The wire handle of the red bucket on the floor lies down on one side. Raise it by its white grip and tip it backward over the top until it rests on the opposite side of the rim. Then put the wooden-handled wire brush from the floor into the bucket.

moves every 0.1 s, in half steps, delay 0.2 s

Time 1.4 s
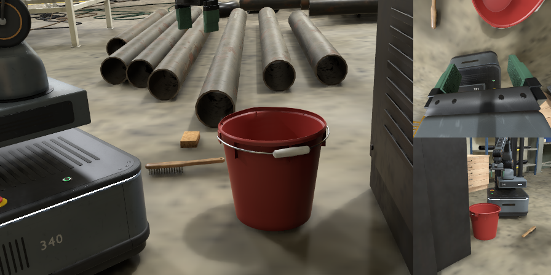C520 R491547559500600500562500421094e420457534

hold
R500504500
R500514500e500514500
R500520500e500522500
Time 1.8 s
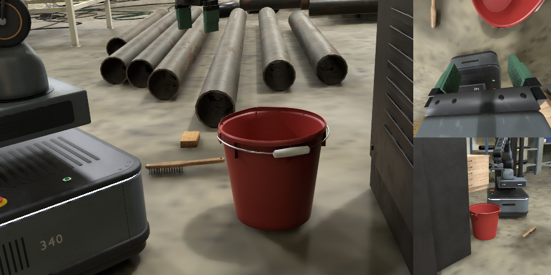C520 R491547559500600500562500421094e420457534

R500514500e498518500
hold
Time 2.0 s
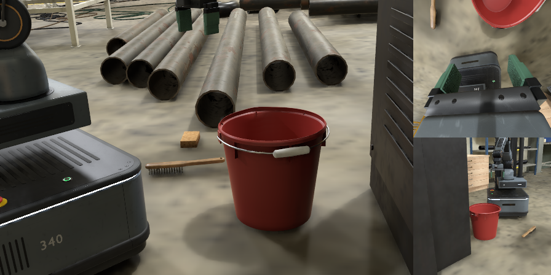C520 R491549559499600500562500421094e420458534

hold
hold
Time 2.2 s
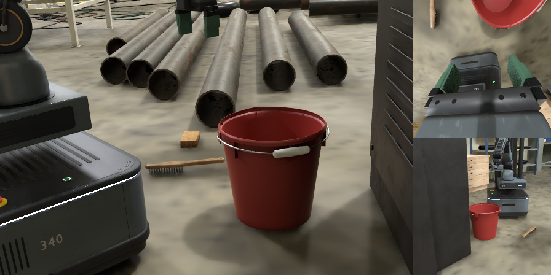C520 R491550559500600500562500421094e420461534

hold
R511514490501504506464
R523528478504510512500
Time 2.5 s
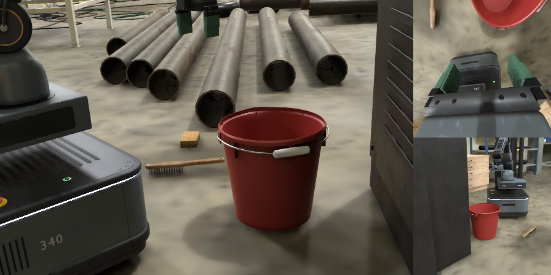C520 R491550559500600500562500421094e420461534

R537542464505516517500
R545550456508520521500
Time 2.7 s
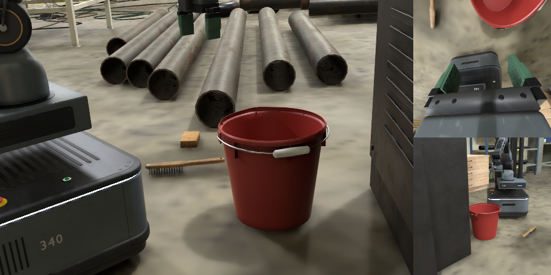C520 R492552557497600501560502420094e421461534

R554560448512522522500
R560564444515522520500
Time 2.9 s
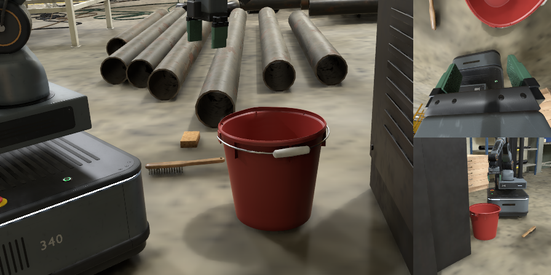C520 R496556553490599503554508416086e427465533

R561568441517522517500
R561566441521522515500
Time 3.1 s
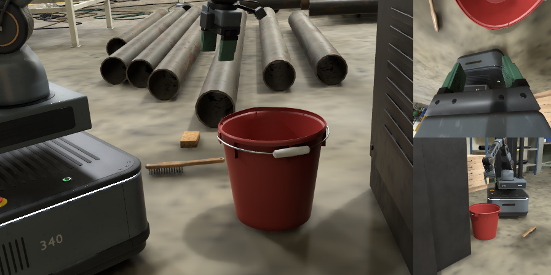C520 R503563547482598510546517413068e436471531

R563568441522522513500
R563568441524522508500
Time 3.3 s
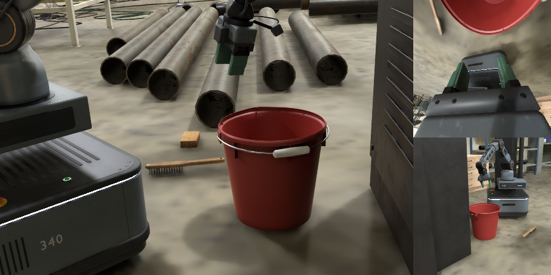C520 R509570541476596518537526411058e445478528

R564568443525520502500
R563568441524520498500
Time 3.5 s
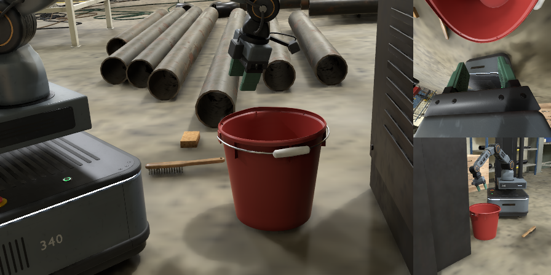C520 R516577535474592528528535411058e453488523

R562568443525520494500
R560570446526518488500
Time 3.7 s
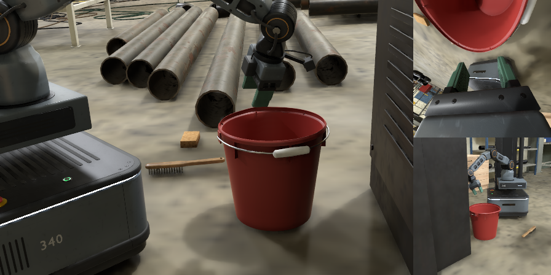C520 R523585529476589538521544413058e459499517

R551566453524516486500
R542560463520514487500
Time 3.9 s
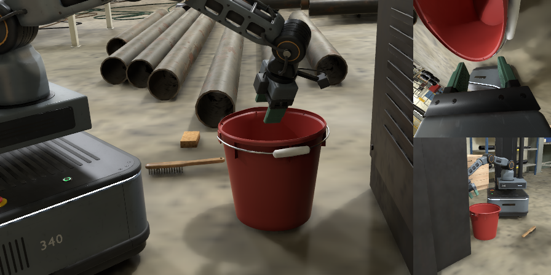C520 R529592522481585548516551416058e463510512

R531548477514510488500
R518534487509506490500
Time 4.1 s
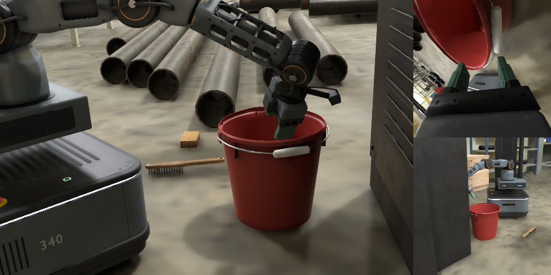C520 R534599517488582556514558420058e464523507

R509516494505504493500
R504506497
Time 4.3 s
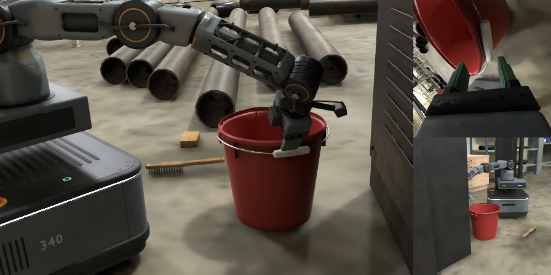C520 R537604515493579561514561422058e464533504

hold
hold
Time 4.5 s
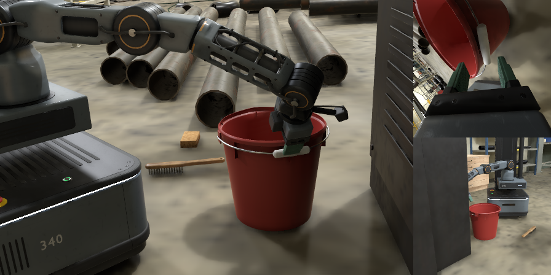C520 R538605515495578562514562423058e464536503

R504510512
R506522523
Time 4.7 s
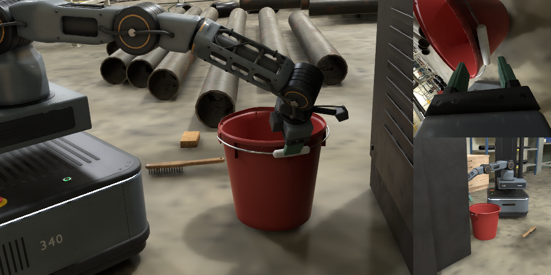C520 R538605515495578562514562423058e464535503

R505532530500500498500
R507534529499502496500
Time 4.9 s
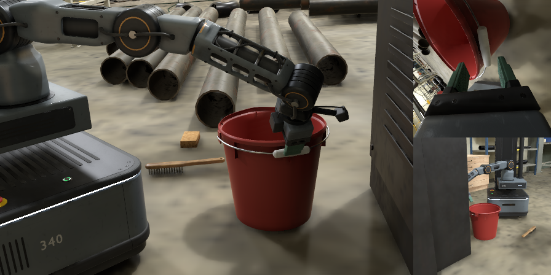C520 R538607516495578562514562423058e464537504

R507536531499504494500
R507534529501504494500
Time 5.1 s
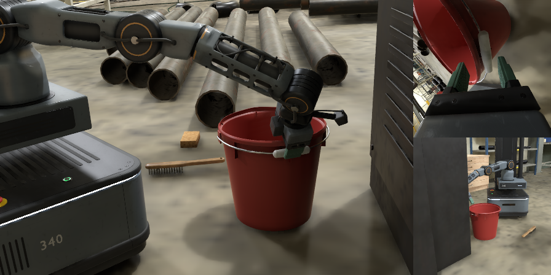C520 R539610519496579562515562423058e464539505

R508528523501504496500
R507522519500502498500
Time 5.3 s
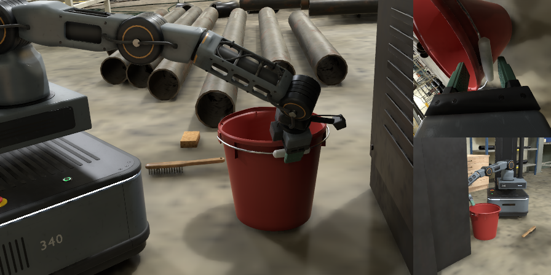C520 R540614523498579562515561422058e464541507

R504498512
R498478502500498502500
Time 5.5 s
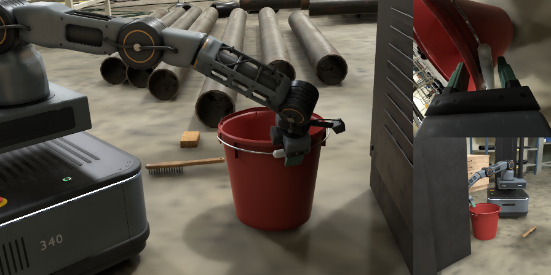C520 R540617525500579562515561422058e464543508

R498460498499496504500
R498456498499496506500
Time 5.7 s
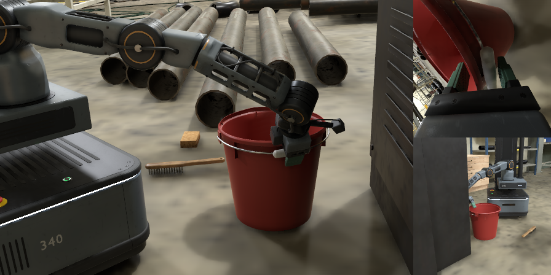C520 R541616526500579562515561422058e464544509

R498450500499496506500
R498452500499494506500
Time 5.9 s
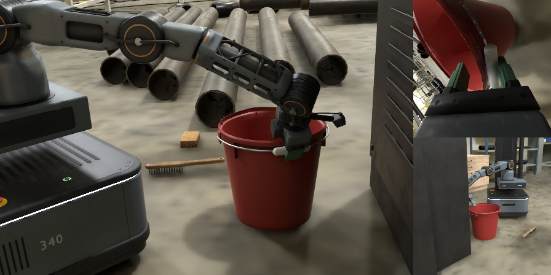C520 R540612526497579561515561422058e464541509

R499452506499494506500
R498454511499496506500
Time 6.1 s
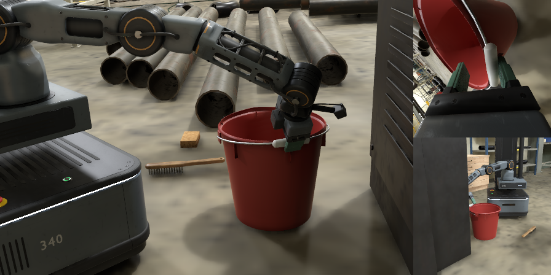C520 R540607526495579561515561422058e465537509

R496458515501496506500
R495468517501496504500
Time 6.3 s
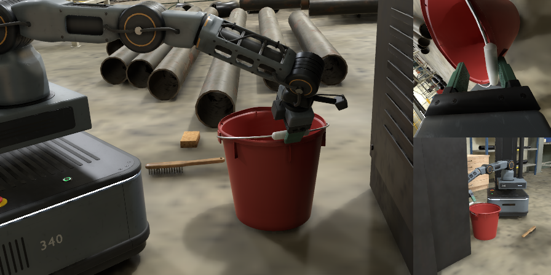C520 R540602526492579561515561422058e465536509

R498482512
hold
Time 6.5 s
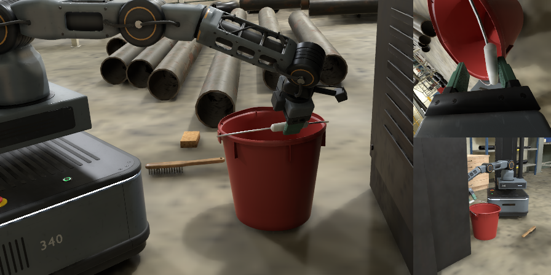C520 R540597528489579561515562423058e465533510

hold
hold
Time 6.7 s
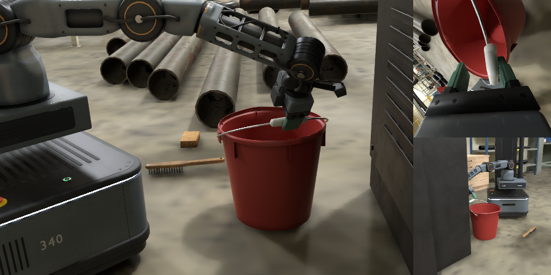C520 R539596529489579560515561423058e465530511

R497492507500500502461
R496484511
R496480515
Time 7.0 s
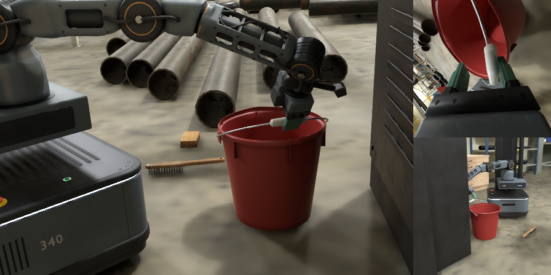C520 R539596529489579560515561423058e465530511

R494482515500498500500
R495478519498498502500
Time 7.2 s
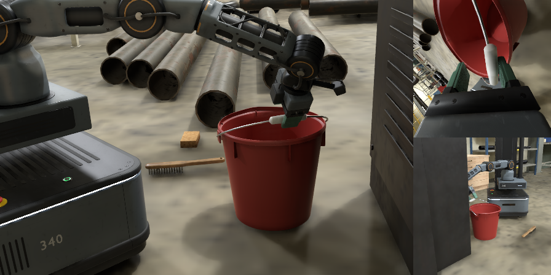C520 R539594530488579560515562423055e465528511

R494476523498498502500
R493472532496498501500
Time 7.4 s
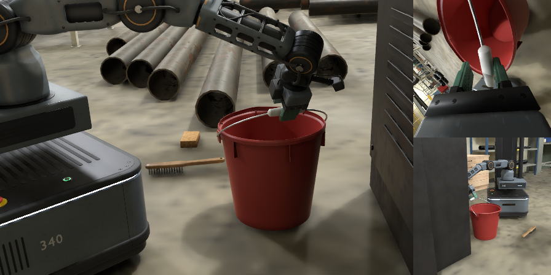C520 R538592532488579560515561423032e465524513

R491466542492500499500
R489466557485500496500
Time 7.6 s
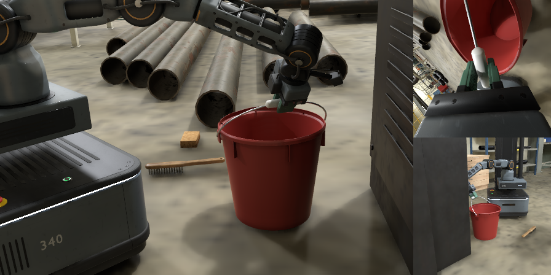C520 R538590534487579560515561422020e465522514

R487468569481500495500
R486474575477500496500
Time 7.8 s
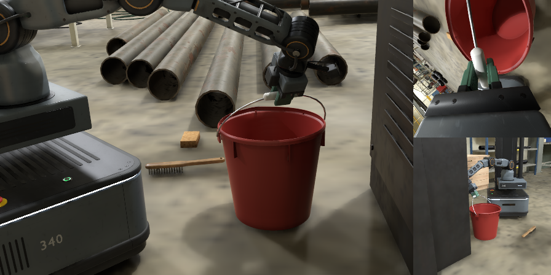C520 R537586539487581557515559421021e464516516

R484484578473500494500
R485494580472500492500
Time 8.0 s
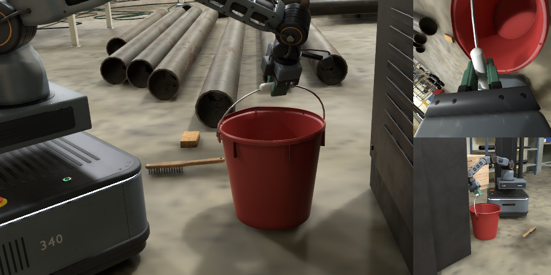C520 R536583546489585551516553417020e463509521

R485504580472502492500
R485514580472502492500
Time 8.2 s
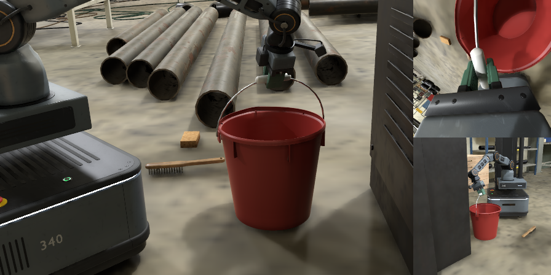C520 R534581554490590542517543412021e461503527

R486522577473500494500
R486534575475500496500
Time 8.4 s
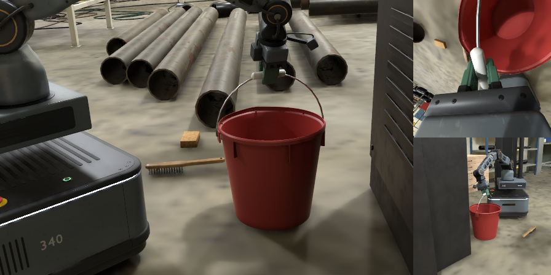C520 R532582565494595530518531407020e458500537

R487542569477500496500
R488550561481500497500
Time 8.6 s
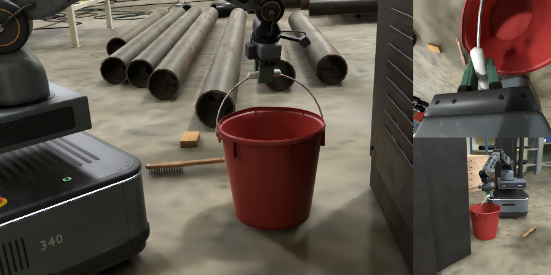C520 R531584571495597523519523404021e458501540

R489554555486500498500
R491552542
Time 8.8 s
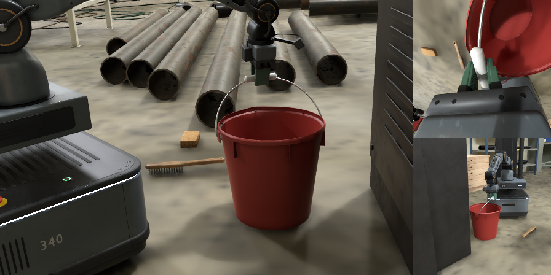C520 R529588579497599514519514403020e457505546

R493548532498500498500
R498540523
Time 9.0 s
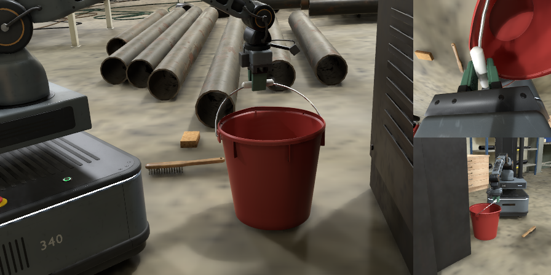C520 R528594585497600508519508402021e457510551

R497536517
R498528511
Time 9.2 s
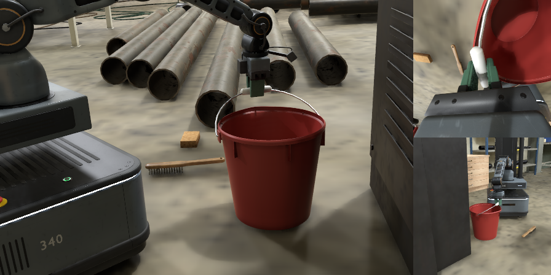C520 R527599588498600507519507402020e458515553

R499522506
R501512504
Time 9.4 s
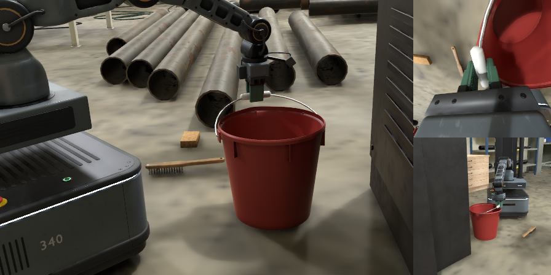C520 R527603590498600507519507402021e458518555

hold
hold
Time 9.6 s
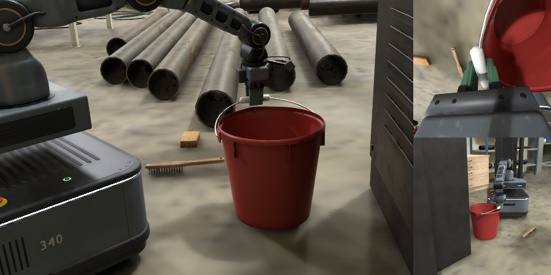C520 R527606591498600507519507402020e458521555

R500498500500500498538
hold
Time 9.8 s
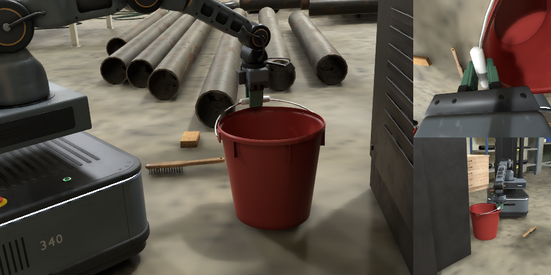C520 R527606591498600507519507402020e458521555

R500500500500500500500
hold
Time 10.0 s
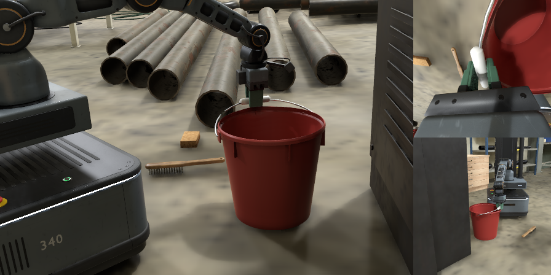C520 R527606591499600507519507402020e458521555

hold
hold
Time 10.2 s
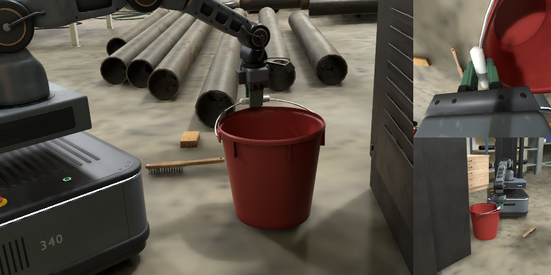C520 R527606591499600507519507402024e458521555

hold
hold
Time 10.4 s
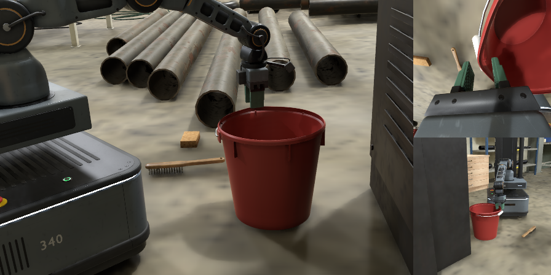C520 R527606591499600507519507402042e458521555

hold
hold
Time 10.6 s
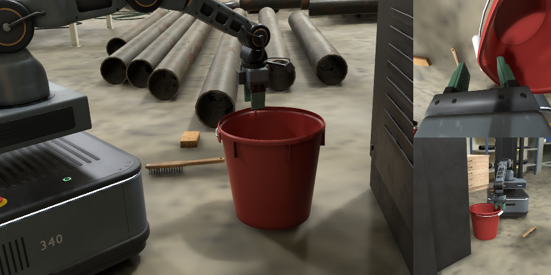C520 R527606591499600507519507402058e458521555

R498498500498498500500
R486490502489494498500
R471482509479488493500
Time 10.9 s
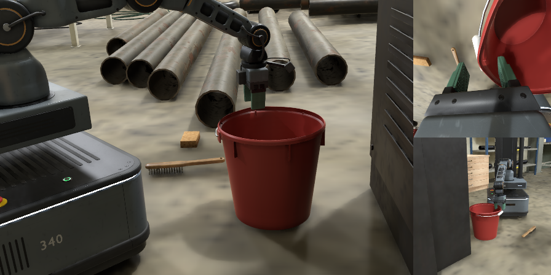C520 R527606591499600507519507402058e458521555

R447478521470484491500
R422484531464484490500
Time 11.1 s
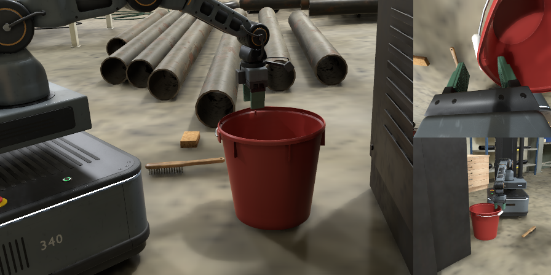C520 R525605591500600501522501402058e456517558

R404502542470490489500
R393522550480498489500
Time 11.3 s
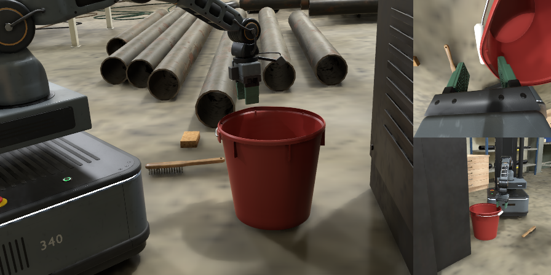C520 R518603594504599490528489405058e451510563

R389538553489504492500
R391546552497506494500
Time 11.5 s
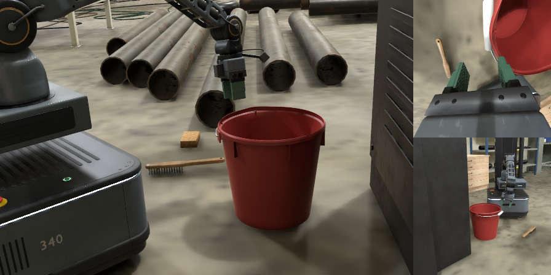C520 R511603597508598481530480407058e449508566

R393552552501508494500
R393552552505508493500
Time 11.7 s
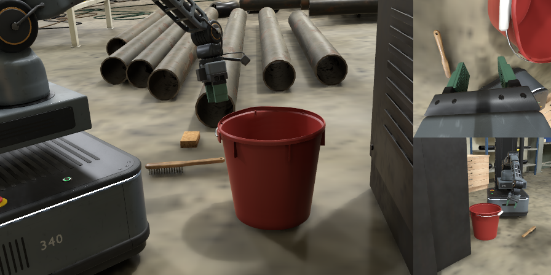C520 R498607603511597477528474407058e443506571

R393554550507508495500
R395552550509508494500
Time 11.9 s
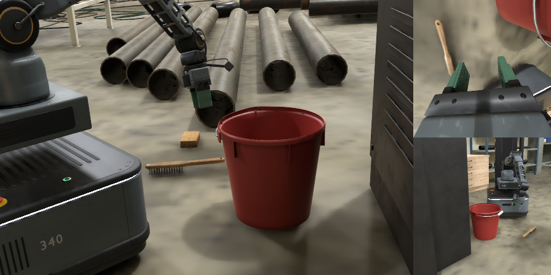C520 R487612609513596477525474407058e438506576

R395556552513508494500
R397560550515506493500
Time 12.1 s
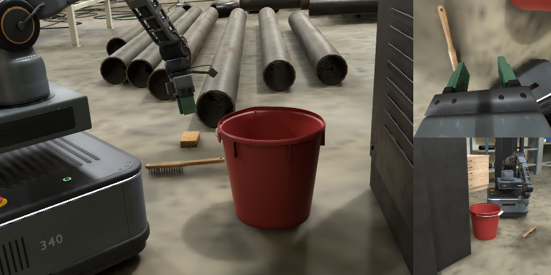C520 R475618614515597478521476405058e433506581

R400568545517508495500
R408576544520512499500
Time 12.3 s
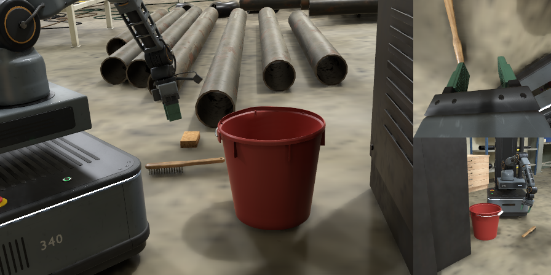C520 R464624620517597482518479404058e428508585

R429578534520514501500
R447574525518512501500
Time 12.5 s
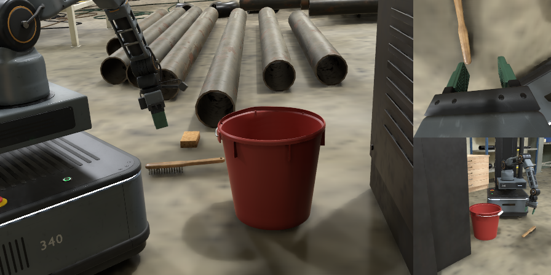C520 R453631625519597487515485402058e422512590

R466558516514510502500
R481540509511506502500
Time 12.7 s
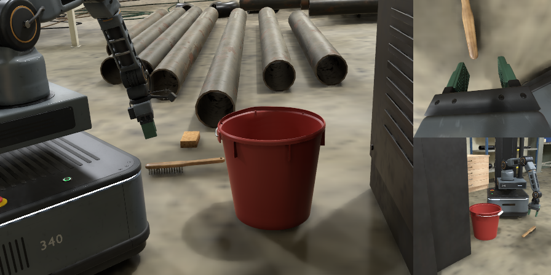C520 R445640629518598494509492401058e418518593

R492520503506504501500
hold
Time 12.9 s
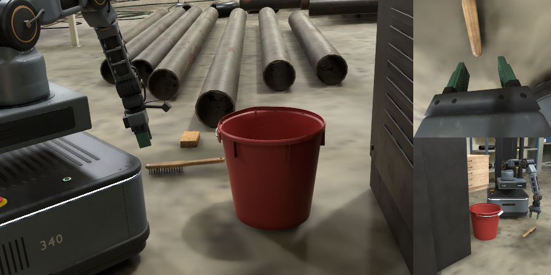C520 R441647630518598498506497400058e417523594

R500500500
hold
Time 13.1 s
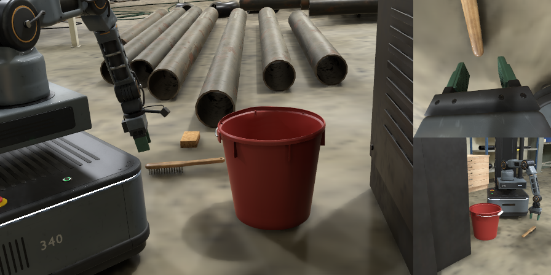C520 R440649631517598500504499400058e416525595

R502502502
R507518505
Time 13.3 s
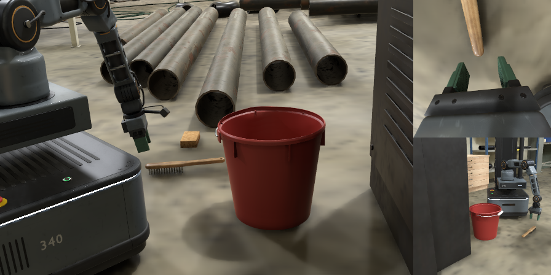C520 R440649631517598500504500400058e416525595

R512536510500502500500
R518550511
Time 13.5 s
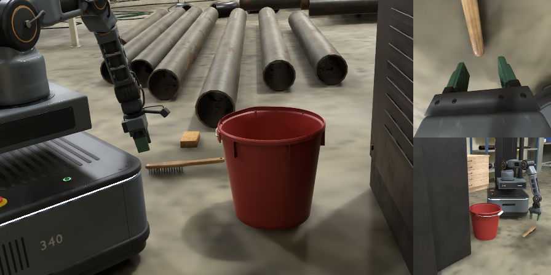C520 R440650631517598500504500400058e416525595

R520556511502504500500
R519554507
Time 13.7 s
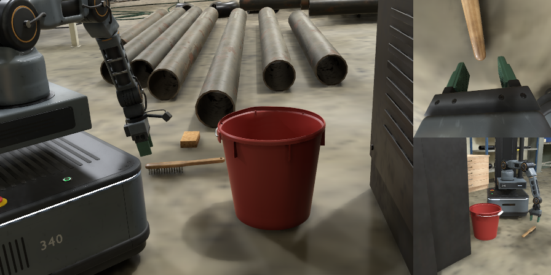C520 R441654633517599500503500400058e417529595

R517548503
R514540502500500500500
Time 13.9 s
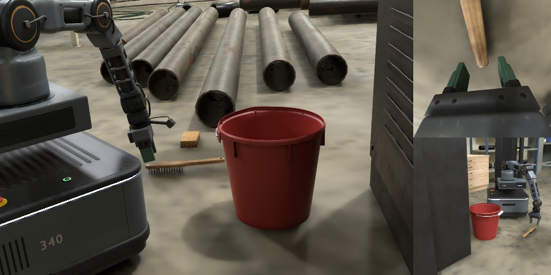C520 R444661633517599500501500400058e418537594

R512536500
R510530500
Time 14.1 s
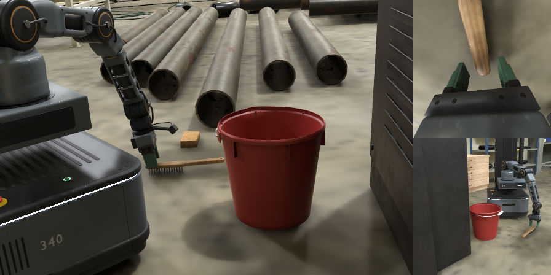C520 R445666634517599500501500400058e418543593

R508526497
R506514497
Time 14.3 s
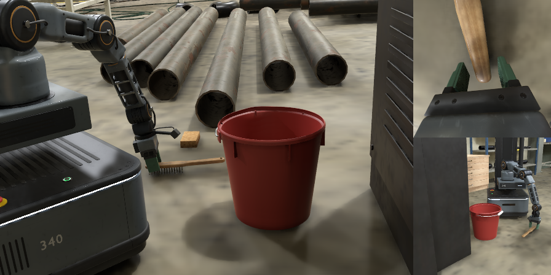C520 R447669634517599500501500400058e419548592

hold
hold
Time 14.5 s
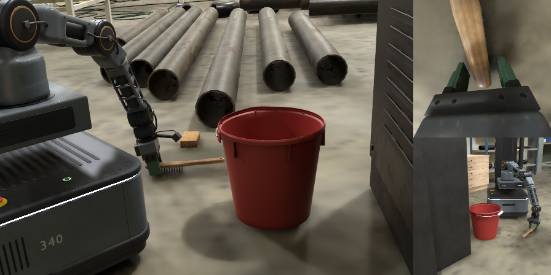C520 R447672633517599500501500400058e419551591

hold
R500500500500500500460
R500500500500500500460
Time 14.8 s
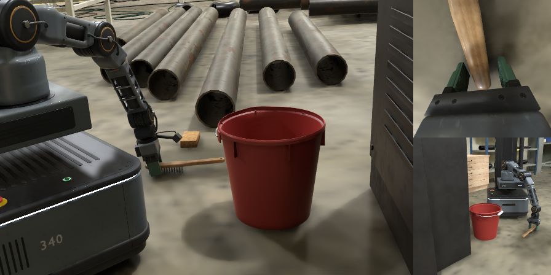C520 R448672633517599500501500400058e419552591

R500500500500500500460
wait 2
R500500500500500500460
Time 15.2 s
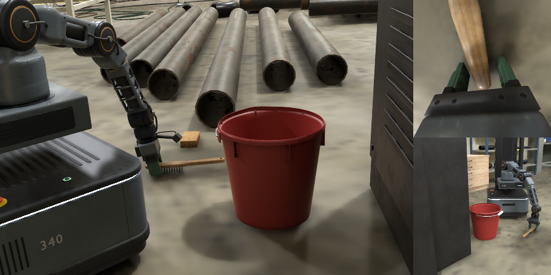C520 R448672633517599500501500400053e419552591

R500500500500500500460
hold
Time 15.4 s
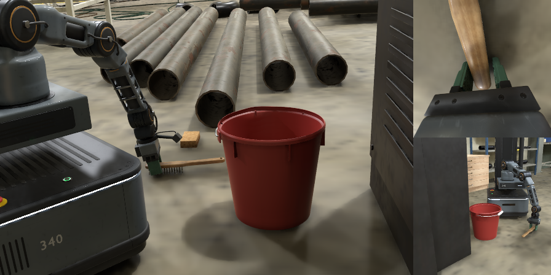C520 R448672633517599500501500400035e419552591

hold
hold
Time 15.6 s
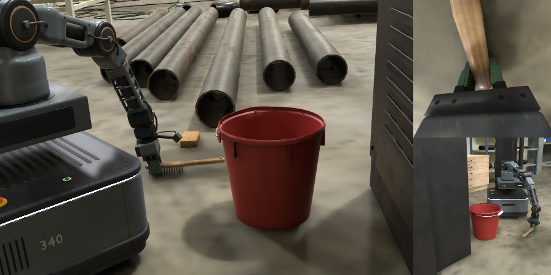C520 R448672633517599500501500400029e419552591

R504492499498502500500
R510478496496504499500
R519456495494506499500
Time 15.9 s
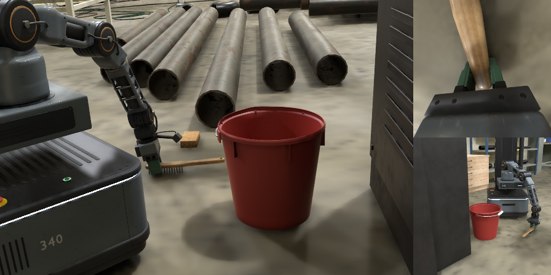C520 R448672633517599500501500400029e419552591

R529438489490508500500
R538422484488510500500
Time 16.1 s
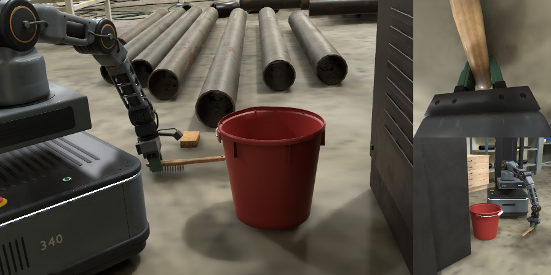C520 R449669633517598498499498400029e420550591

R545408480486512500500
R551398477486514500500
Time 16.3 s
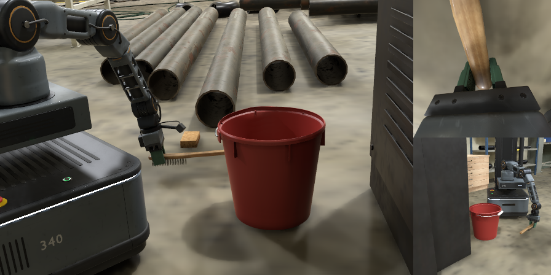C520 R452662632517598493496494400029e421545592

R555394475488514498500
R555394475489514498500
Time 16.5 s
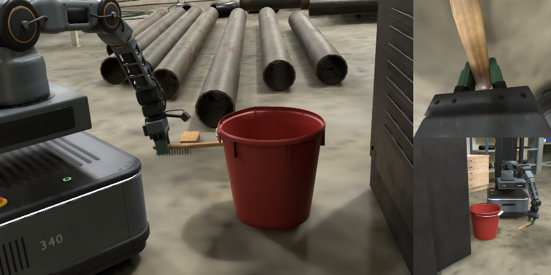C520 R457651629516598488491489401029e424536591

R555394475490514500500
R551400475492514499500
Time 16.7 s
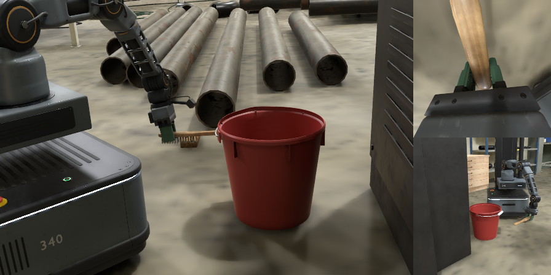C520 R463640627516597483486486402029e427528590

R545412478496512501500
R535430480496510501500
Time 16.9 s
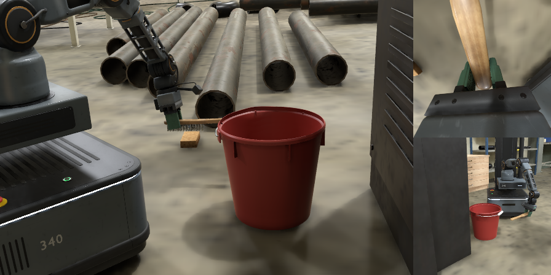C520 R469629624515597479481482403029e429520587

R528446485498508500500
R517466491
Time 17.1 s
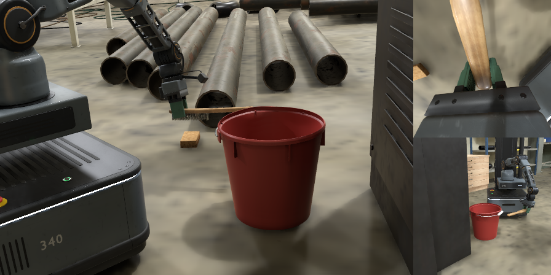C520 R473620622514597478477481404029e431513585

R507486495500502500500
hold
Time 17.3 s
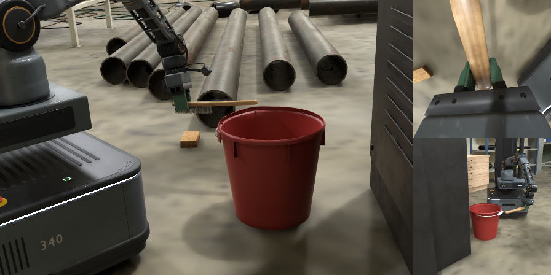C520 R476615620513596477475481405029e432509583

hold
hold
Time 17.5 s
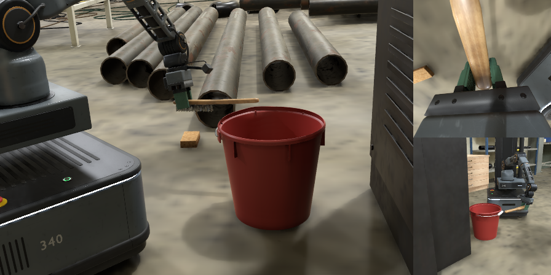C520 R476614620513596477474481405029e432508582

R511482494500504500500
R522462486500508502500
R535440478503514504500
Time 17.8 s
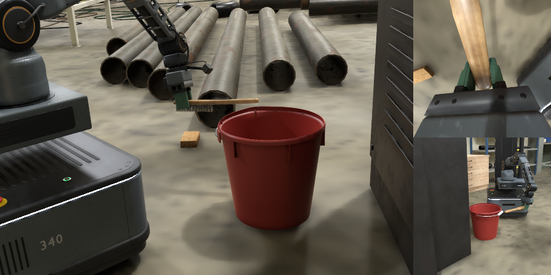C520 R476614620513596477474481405029e432508582

R543430468505520507500
R554426459512526514500
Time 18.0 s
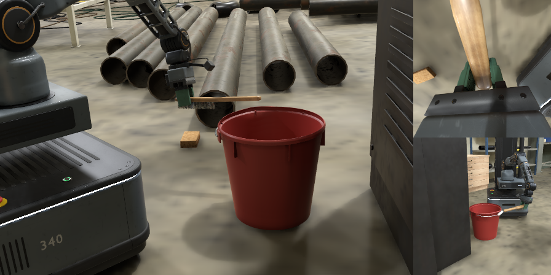C520 R478611618511597477472481406029e433506580

R561430451517532519500
R564438447526536522500
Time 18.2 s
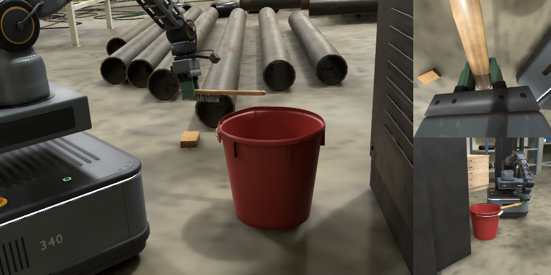C520 R483603615507597478465482408029e435502577

R564450447533540525500
R564464447534542525500
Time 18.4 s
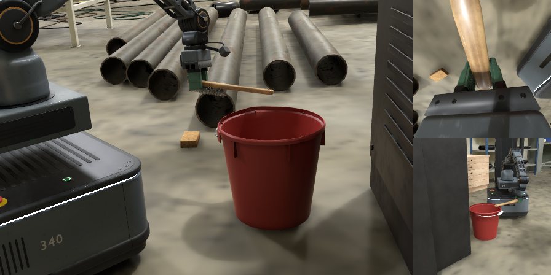C520 R489595610498599484456485412029e439498571

R563478449536540522500
R562490447538540520500
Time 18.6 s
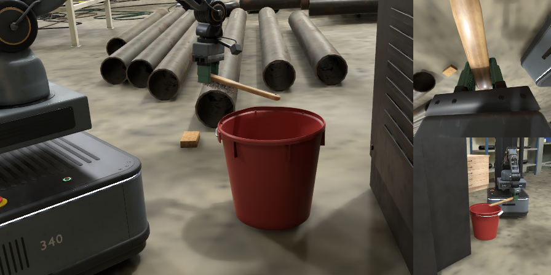C520 R496590604487599498444491418029e444496563

R562500445537542518500
R562514445535544516500
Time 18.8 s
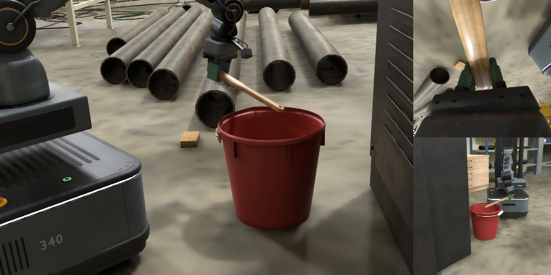C520 R503587599479597513433496426029e449497557

R562524443533546515500
R563536441531550513500
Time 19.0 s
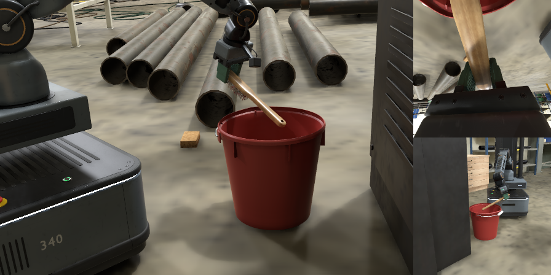C520 R510587593476592531422500437029e454499550

R564548443529552514500
R561568449524550510500
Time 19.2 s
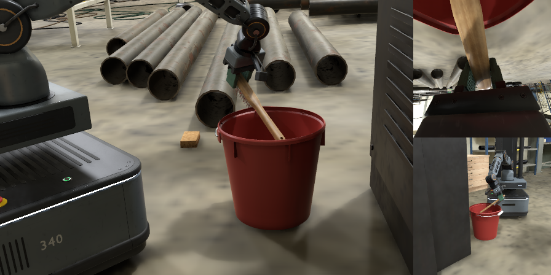C520 R516590587477586546412502452029e458504543

R556584458517550507500
R548596472509546507500
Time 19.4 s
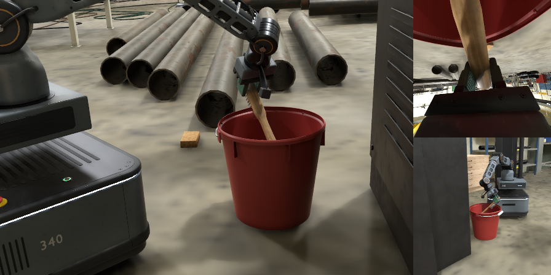C520 R523594581483579559405501470029e462510537

R536600484501540504500
R524590496494530501500
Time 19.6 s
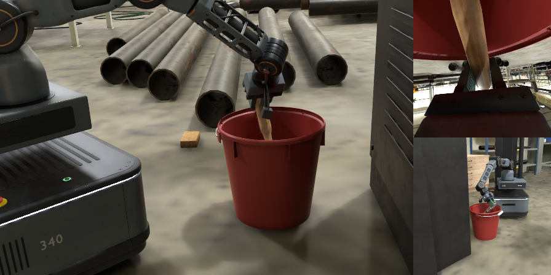C520 R530603576492574567401500488029e464519533

R517576503492522501500
R509558507492516499500
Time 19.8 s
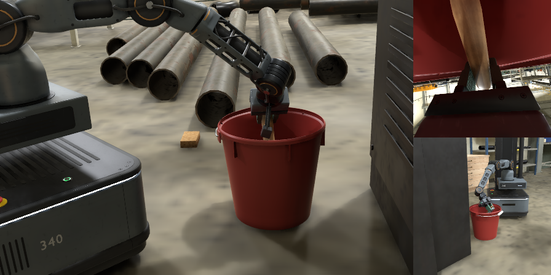C520 R534614574500573568400498503029e465528532

R503544508491512497500
R503532506491508497500
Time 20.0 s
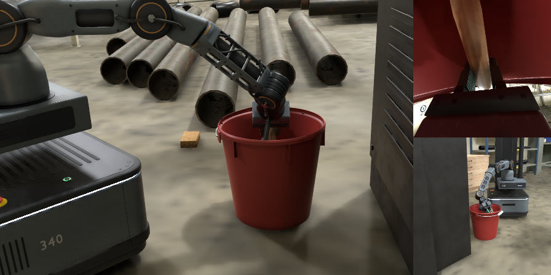C520 R536622574506574566401497511029e465534532

R503528504494506499500
R503522504496504499500
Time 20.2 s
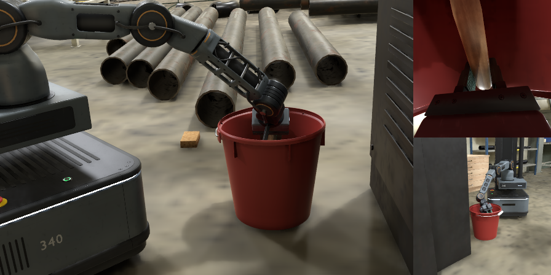C520 R536627575509576564401499516029e465537533

R501518504496502499500
hold
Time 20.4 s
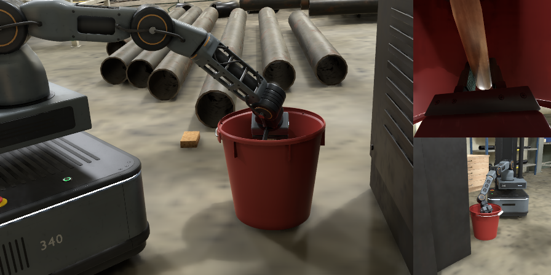C520 R537630575511578562402499518029e465540534

hold
R500500500500502500500
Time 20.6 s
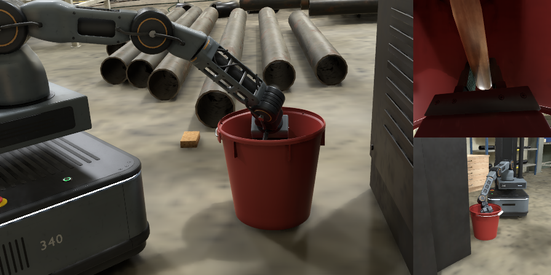C520 R537632576512578561402500519029e464541535

hold
hold
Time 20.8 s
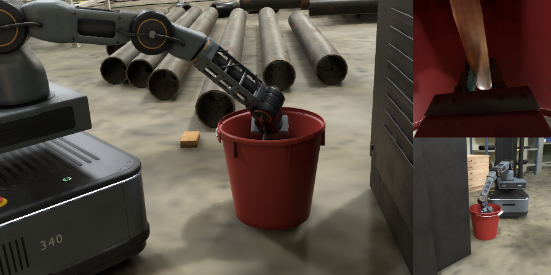C520 R537633576512579561402500519029e464542535

R500500500500500500520
hold
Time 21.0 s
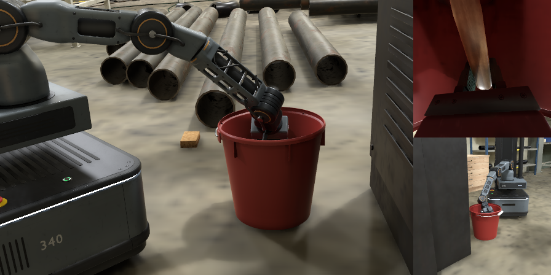C520 R537633576513578561402500520029e464541535

hold
R500498500
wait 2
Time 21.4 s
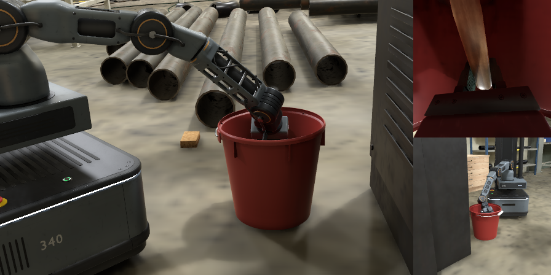C520 R537633576513578561402500520031e464542535

hold
hold
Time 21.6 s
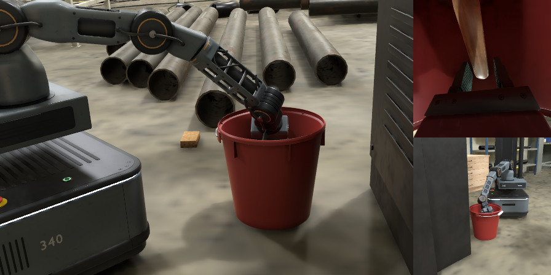C520 R537633576513578561402500520049e464541535

R500498500
R499480496
R499460492498498502500
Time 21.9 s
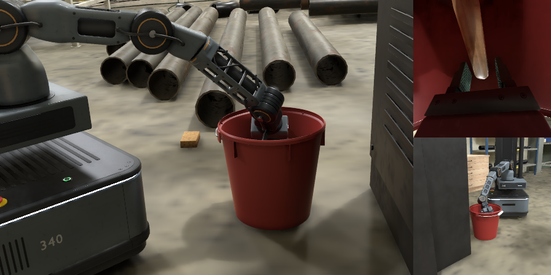C520 R537633576513579561402500520049e464541535

R498436490
R498420490
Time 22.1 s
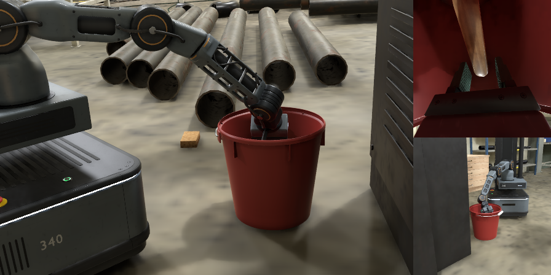C520 R537630575513579561402500520049e465539535

R499404492
R499400492502500500500
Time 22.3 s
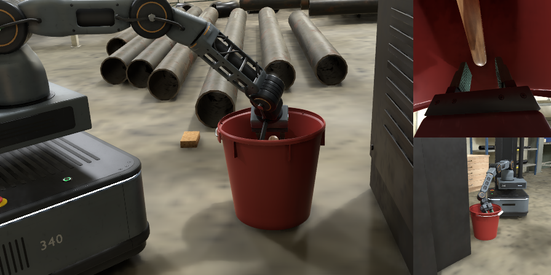C520 R536623574512579560402499520049e465533534

R499400494
R499400494502500498500
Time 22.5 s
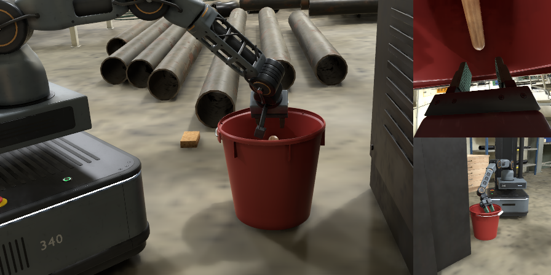C520 R536612573512579560402500520049e465523534

R499404496
R499412496502500500500
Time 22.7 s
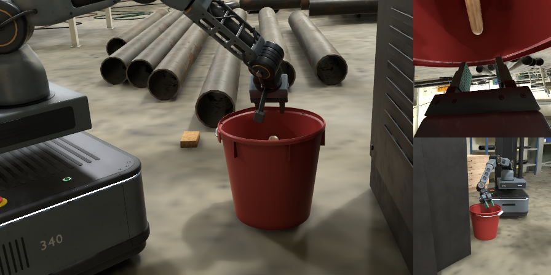C520 R536601573512578561402500520049e463513533

R500428498502500500500
R500448500
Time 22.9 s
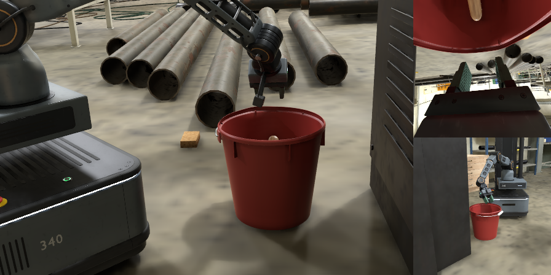C520 R536591572513578561402501520049e461505532

R500474500
hold
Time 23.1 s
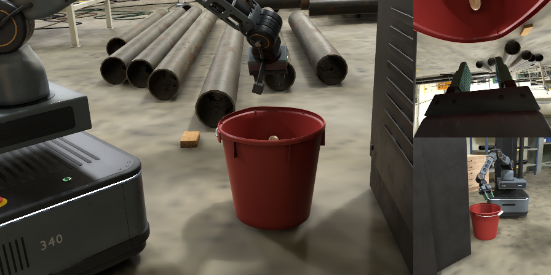C520 R536584572513577562402501520049e459500532

hold
R500500500
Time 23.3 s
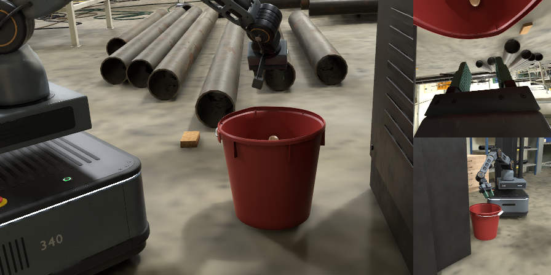C520 R536582572513577562402501520049e458498532

hold
hold
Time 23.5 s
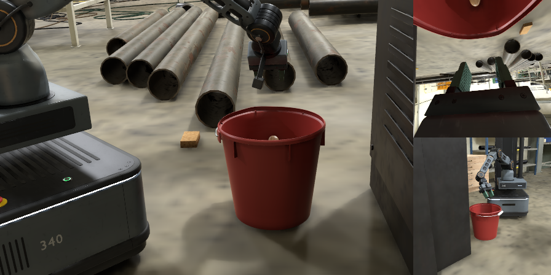C520 R536582572513577562402501520049e458498532

hold
hold
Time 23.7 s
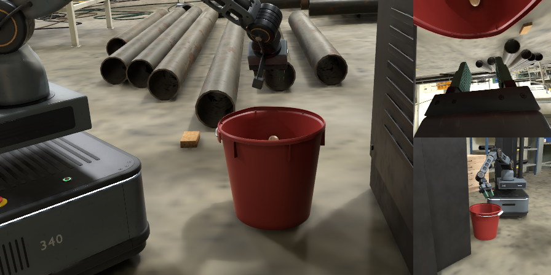C520 R536582572513577562402501520049e458498532

hold
hold
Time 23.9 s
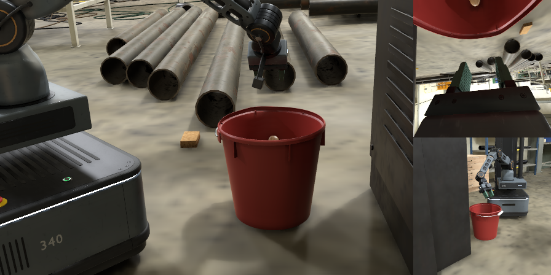C520 R536582572513577562402501520049e458498532

hold
hold
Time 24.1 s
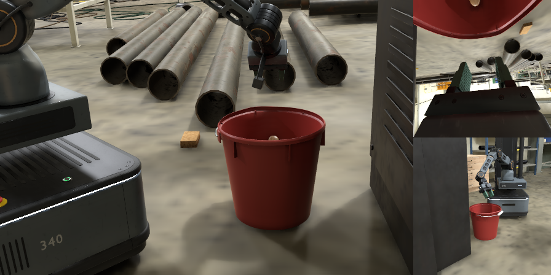C520 R536582572513577562402501520049e458498532

done
